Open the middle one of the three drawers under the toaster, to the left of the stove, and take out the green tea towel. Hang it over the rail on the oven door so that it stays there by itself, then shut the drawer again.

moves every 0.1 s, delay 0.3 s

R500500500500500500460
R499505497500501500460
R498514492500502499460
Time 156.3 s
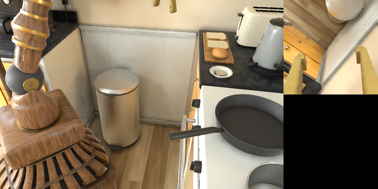C537 R533599589500600500444500583140

R498526486501504497500
R498537481502506496500
R498545476502507496460
R498550474502508496460
R500551473502508495460
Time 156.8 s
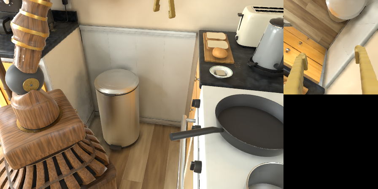C537 R532610584503600501449500586126

R502551473502508495461
R503551474502508496500
R503552474502509496500
R505551473503509496500
R507550474504508496500
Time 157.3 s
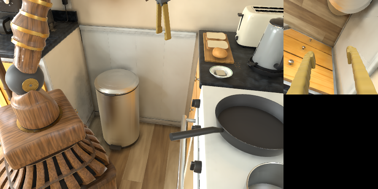C537 R532638570511599504462500593082

R509551474504509496500
R510551474503509496500
R511550474504509496500
R513550475504509496500
R515550475505510496500
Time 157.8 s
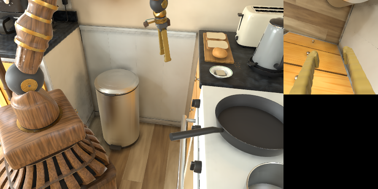C537 R536667555518598509478496598070

R516550475505510496500
R518549475505510496500
R519549476506510496500
R521548475507510496500
R524547475507509496500
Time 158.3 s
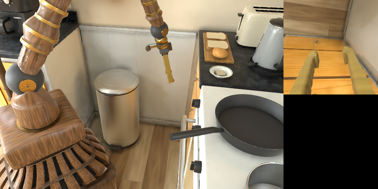C537 R544692543525596513494488599070

R525545476507510496500
R524543478507510496500
R521535482506508496500
R516526487505506496500
R510515492
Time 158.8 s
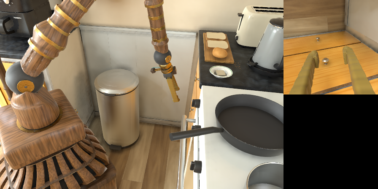C537 R556720530534592520513474596070

hold
R501500500500501499500
hold
R500500500500500500490
R505504500
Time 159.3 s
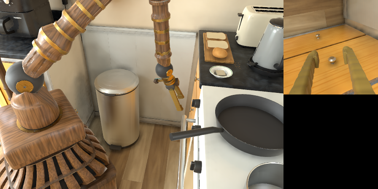C537 R561727526539589523517469593070

R512510501
R521518502
R529524502
R529524503
R523522503500501499460
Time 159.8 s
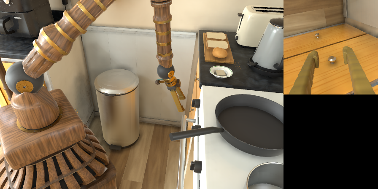C537 R566732526538590523517469594065

R517519503500501499460
R513517503500500499460
R508511502500500499460
R503504501500500499461
R501500501
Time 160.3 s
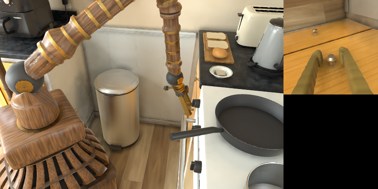C537 R578744528538590522518469593039

hold
hold
hold
R490500502
R479500504
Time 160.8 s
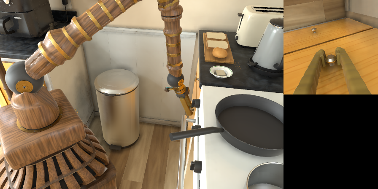C537 R579745528539589522517469594028

R465500507
R457500508
R451500509
R449500510
R448500510
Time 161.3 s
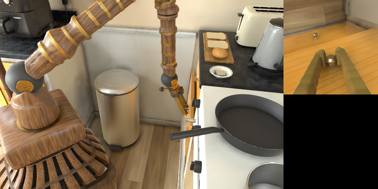C537 R566745531540589522518469593028

R448500510
R448500509
R448500509
R448500509
R448500509
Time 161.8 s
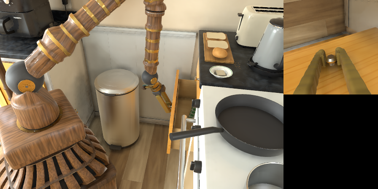C537 R539745536541589522518469593028

R450500509
R453500508
R462500506
R472500504
R484500502
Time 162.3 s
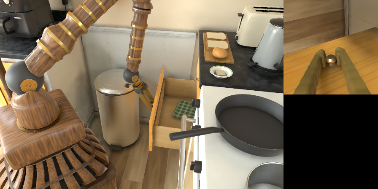C537 R513745541540589522518469593028

hold
hold
hold
R500500499500499501527
hold
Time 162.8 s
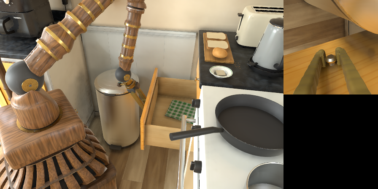C537 R505745542540589522518469593028

hold
hold
hold
hold
hold
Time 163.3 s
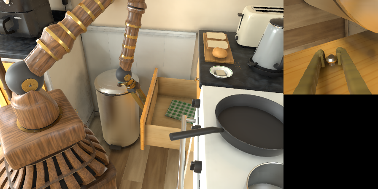C537 R505745542539589523518469593037

hold
R497494499
R491485498
R489473499500499500500
R490460500500499501500
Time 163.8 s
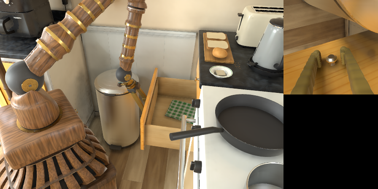C537 R505744542539589523518469593055

R494452501500500503500
R497450502500501503500
R501449503500501503535
R506448504501501502500
R514448506501502502500
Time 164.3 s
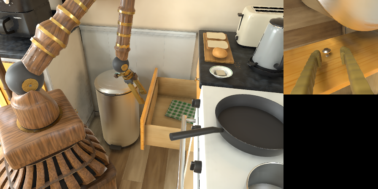C537 R500723542537590523518469593055

R529457507501503502500
R544469508500504503500
R554484508499505503500
R558494509499506504500
R559500509498505504500
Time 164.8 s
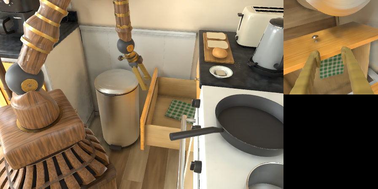C537 R512699545534591523523468592069

R558504509498504504500
R553516509497504506500
R546530510496503508500
R532544509495502509500
R518553509494501510500
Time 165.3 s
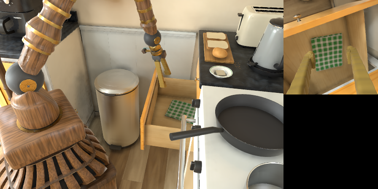C537 R543700550526595516534476591090

R508558509493500510500
R504559508494500510500
R503559506496500507500
R504559503497500504500
R503555501498500502500
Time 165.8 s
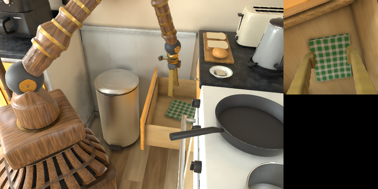C537 R553729555506600504539494592090

R503549500499500502500
R502538500
R501529499
R501522500
R500520500
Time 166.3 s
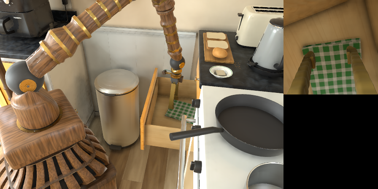C537 R554757556499600500539501592090

R500511500
R499504500
hold
hold
R499503499500500500500
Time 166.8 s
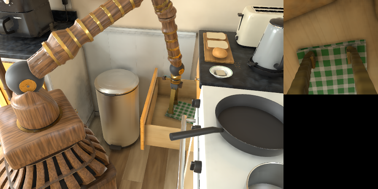C537 R555764556500600500539500592090

hold
hold
hold
R499502500
R499501500500500500490
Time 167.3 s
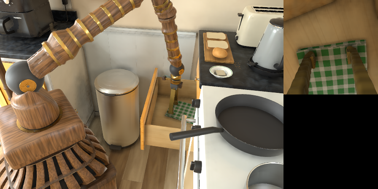C537 R555764556500600500539500592090

R500501499500500500490
R500501499500500500490
R499501500
hold
R500501500500500500490
R500502499500500500490
R499502499500500500490
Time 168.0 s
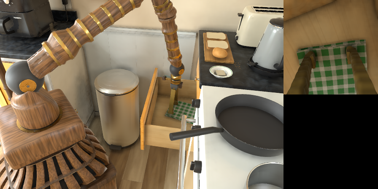C537 R555764556500600500539500592083

R499502500500500500490
hold
R500502500500500500490
R500502499500500500490
R500502499500500500490
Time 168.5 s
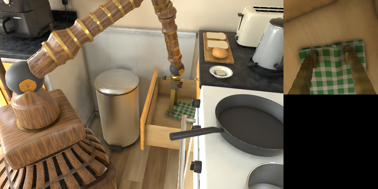C537 R555764556500600500539500592077

R499502499500500500490
R499502500500500500490
R500503500500500500490
R500503500500500500490
R499503499500500500490
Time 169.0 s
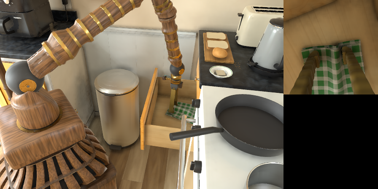C537 R555763556500600500539500592060

R499503499500500500490
R499503500500500499490
R499503500500500499490
R499503500500500500490
R500503500500500500490
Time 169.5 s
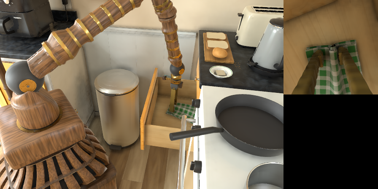C537 R555763556500600500540500592037

R500504500500500500490
R499504499500500500490
R499503499500500500491
R499503500500500500493
R499503500500500500495
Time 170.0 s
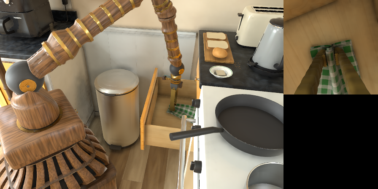C537 R555763556500600500539500592015

hold
hold
R499502499
R499493499
R499482499
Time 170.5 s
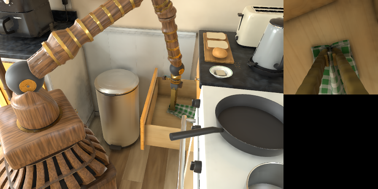C537 R555763556500600500540500592005

R499471500
R498462500500499499500
R495453500501499498500
R493445499501499498500
R492440498501498499500
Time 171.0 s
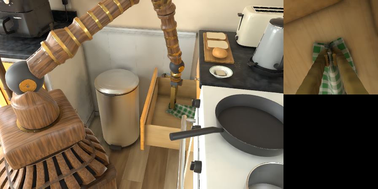C537 R554755556501600501539499592005

R491439495500495500500
R490440490499493500500
R490442485499492501500
R490443480499492502500
R489445474498492502500
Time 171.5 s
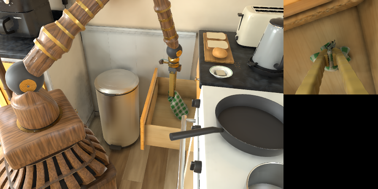C537 R550724554505600503534496594005

R489449468498493502500
R488453462498494503500
R488457458498494503500
R488461454497495503500
R489466450497496504500
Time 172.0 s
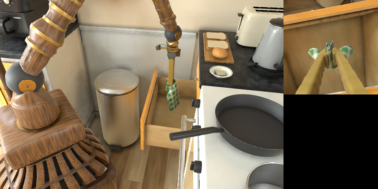C537 R544695541503600502521497598005

R489469447497496505500
R488470447497497505500
R488471446497497504500
R489471446498497504500
R489471446498498504500
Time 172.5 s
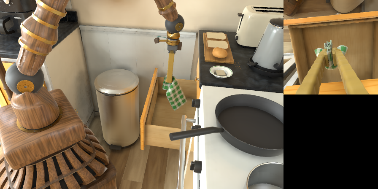C537 R538675515497600500513500599005

R489472446498498503500
R489471446498498503500
R489471446499498503500
R488471446499499503500
R488471446499499503500
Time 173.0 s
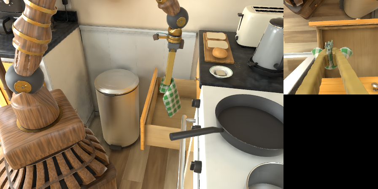C537 R531660486492600500509501600005

R489471446
R490472446499500502500
R490471446499500502500
R489471446499500502500
R489471446499501501500
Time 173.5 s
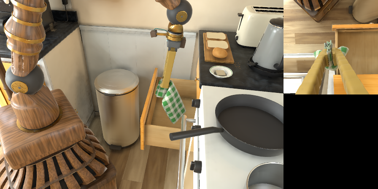C537 R525644457489599501508500600005

R489471446498505499500
R490471446498508497500
R490471446497510496500
R494472446497510495500
R508477448496509495500
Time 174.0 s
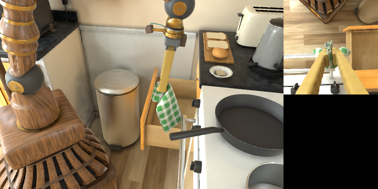C537 R519628428490599503513498599005

R524483453496507496500
R534492467497504498500
R539499481
R538504490498500499500
R534505493499500498500
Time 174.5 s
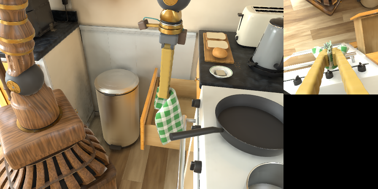C537 R523616402499600502528499596005

R529504494
R524504495
R514502498
hold
R501499500
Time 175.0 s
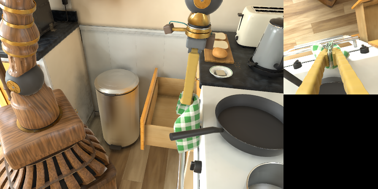C537 R541618397499600500529500596005

hold
hold
hold
hold
hold
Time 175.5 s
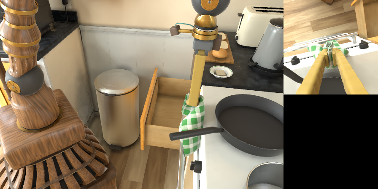C537 R543619397500600500529500596005

hold
hold
hold
hold
hold
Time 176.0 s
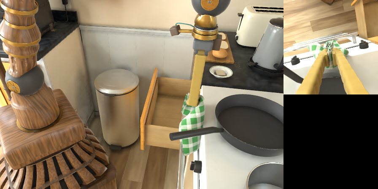C537 R543619397500600500529500596005

hold
hold
hold
hold
hold
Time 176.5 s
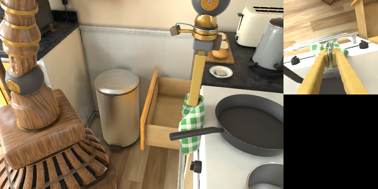C537 R543619397500600500529500596005

R500500500500497500500
R500501500500494500500
R501502499500491500500
R502502499500489500500
R502503500500488500500
R502504500500488500500
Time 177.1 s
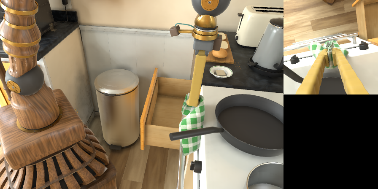C537 R543619397500600500523500597005

R501507500500490500500
R501509500500493500500
R501506500
hold
R500500500500499499500
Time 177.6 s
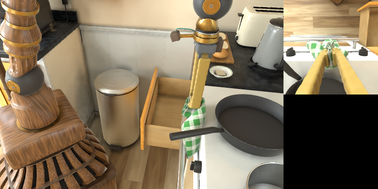C537 R544622397500600500503500600005

hold
R499500500500500500500
hold
R500499500
hold
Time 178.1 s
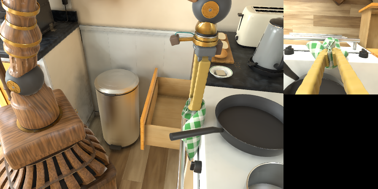C537 R545623396500600500501500600005

hold
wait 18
R497498501500499497500
R494497502500498493500
R491495504500497488500
R489494504500497485500
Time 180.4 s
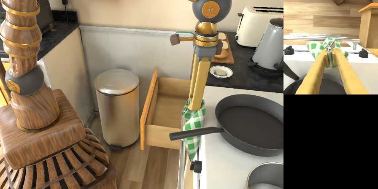C537 R544623397501600500501500600005

R490494504501497487500
R492496503501498491500
R496498501500499495500
hold
hold
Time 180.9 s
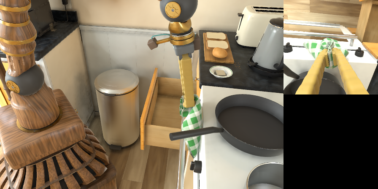C537 R539621399523597501496499600005

hold
hold
hold
hold
hold
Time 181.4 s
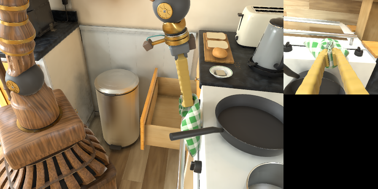C537 R539620398524597501496500600005

hold
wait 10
R499504501500499496500
R497510501500499493500
R497516501500500492500
R497521501500501494500
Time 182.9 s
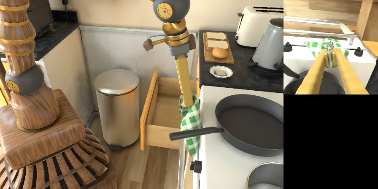C537 R539621399525597501496500600005

R496526500500502498500
R495530499500503502500
R493532499500504506500
R491533500500506508500
R490535500500508511500
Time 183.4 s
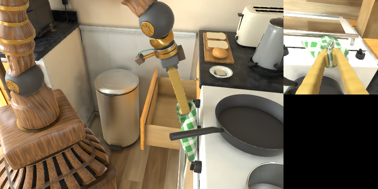C537 R537630399534594501497500600005

R489535500501509514500
R487534501502509516500
R485532502502508516500
R482528503501505511500
R480525504501503506500
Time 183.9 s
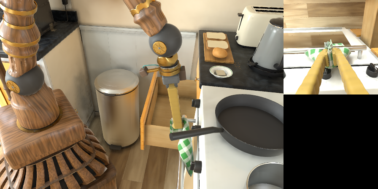C537 R533649399517598499510500600005

R481520504
R482517504
R489509502
R496503501
hold
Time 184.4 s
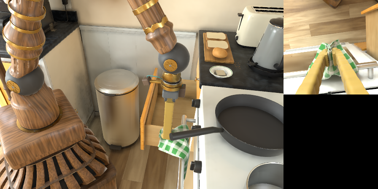C537 R522665401500600500519500598005

hold
hold
hold
hold
hold
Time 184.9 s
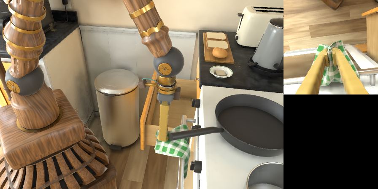C537 R520666401500600500518500598005

hold
hold
hold
R500500500500500500537
hold
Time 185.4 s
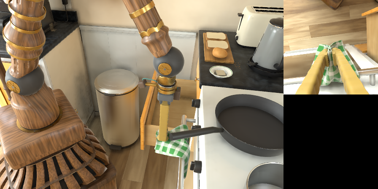C537 R520666401500600500518500598005

hold
hold
hold
hold
hold
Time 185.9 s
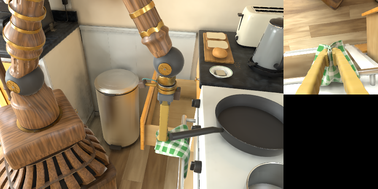C537 R521666401500600500519500598006

hold
hold
hold
R499498501
R496489503
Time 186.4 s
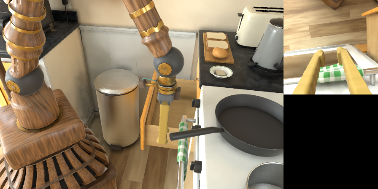C537 R521666401500600500518500598042

R493480507
R490474517
R488474527
R488482529
R491491525
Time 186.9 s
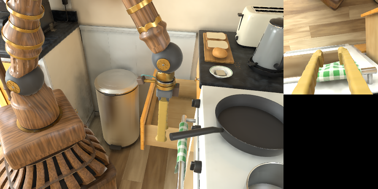C537 R518661403500600500519500598042

R496496514
hold
hold
hold
hold
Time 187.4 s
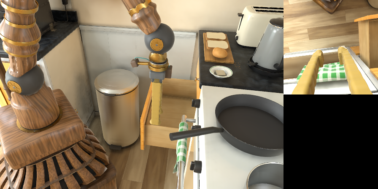C537 R514654415501600499518501598042

hold
hold
hold
hold
hold
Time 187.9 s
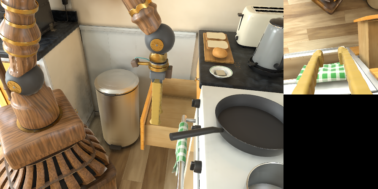C537 R514654415500600500519500598042

hold
hold
hold
hold
hold
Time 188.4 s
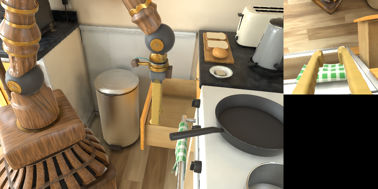C537 R514654415500600500519500598042

hold
hold
R500503510500500500460
R501506522500499499460
R502510535499499497460
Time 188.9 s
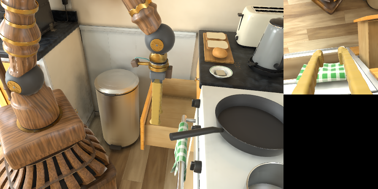C537 R514654415500600500518500598042

R503513545500499496500
R504515551501498496460
R503517554501498496500
R501517556502499496500
R498517556503499496500
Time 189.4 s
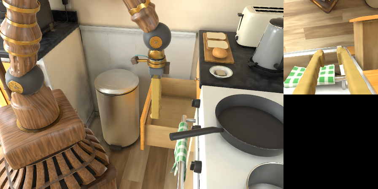C537 R515659431504600498517501599028

R496518555503498496500
R493519555504498496500
R490519554504498496500
R487519554504498497500
R485520553504498498500
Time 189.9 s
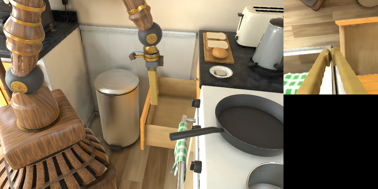C537 R515669461510599499514500599000

R482521552504498498500
R480521552505498498500
R479521552505498498500
R479521551504499499500
R479520552503499499500
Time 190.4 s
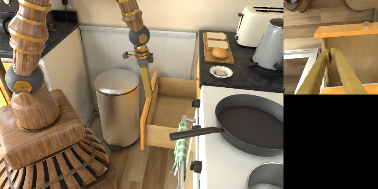C537 R507680490516599503511495599000

R479523552503498499500
R481527550503499499500
R485535545503501500500
R488544535503503501500
R493551522503505502500
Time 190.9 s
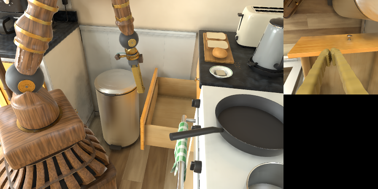C537 R496693515518598509507490599000

R499551512503506502500
R507543504502505502500
R513533500
R516524498501501500500
R515517497
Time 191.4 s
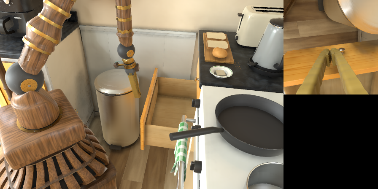C537 R492715528516598510515488598000

R511509497
R504503499
R500500500
hold
hold
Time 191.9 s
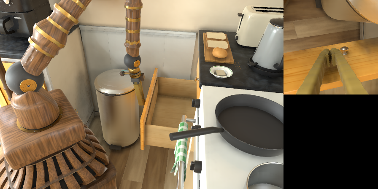C537 R499727527515598511517487598000

R504500499
R509500498
R512499498
R513499498
R517500497
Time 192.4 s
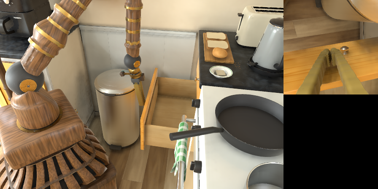C537 R500728527516598511517486598000

R524500495500500499500
R534500494500500496500
R542499493501500494500
R549499492501500493500
R554499490501501492500
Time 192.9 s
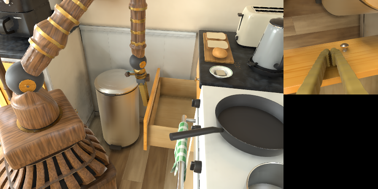C537 R508728526516598511517487598000

R556499490500501491500
R556499490500500491500
R555499490500500491500
R555499490501501491500
R550498491501501492500
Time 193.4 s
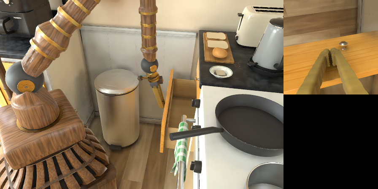C537 R537728520529595512516483597000

R545499492500500494500
R539499493500500496500
R534499494
R527499495
R521499496
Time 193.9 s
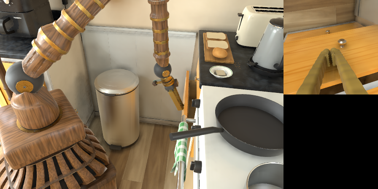C537 R562727516540591514514479597000

R516500497
R512500498
R507500499
hold
hold
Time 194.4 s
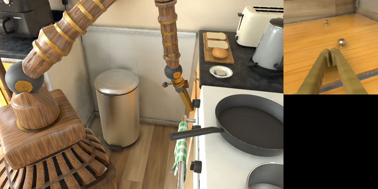C537 R576727513541590514514479597000

R496496499500500499540
R486491498500500499540
R472486498500500500540
R463480498500500500540
R459475497499500500540
R459473497499500501540
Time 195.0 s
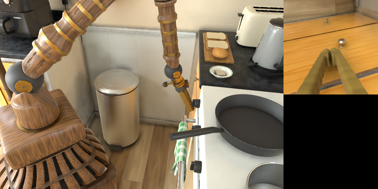C537 R574725513542590513514479597000

R461473497500500501540
R464475497500500501540
R471480497500500501540
R479486498500500501540
R489493499500499501540
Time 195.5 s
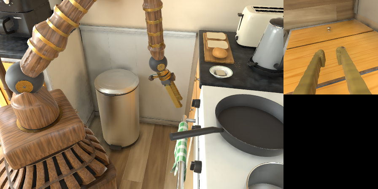C537 R551711511543589513514479597041

R496497500500499501540
R500500500500500501540
R500500500500500500540
R500500500500500500540
R500499500500500500540
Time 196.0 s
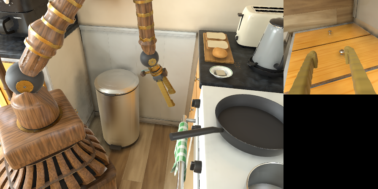C537 R544706510542590514513479597082

hold
hold
hold
hold
hold
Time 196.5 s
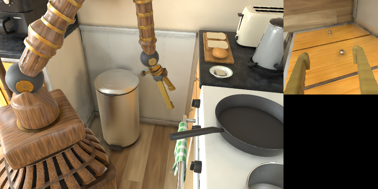C537 R544706510542590513514479597131

hold
hold
hold
hold
hold
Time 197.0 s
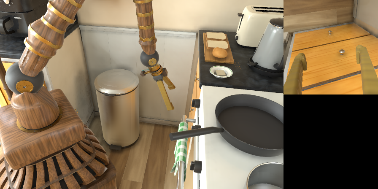C537 R544706510542590513514479597140

hold
hold
hold
hold
hold
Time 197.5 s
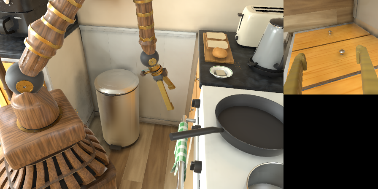C537 R544706510542590513514479597140

done
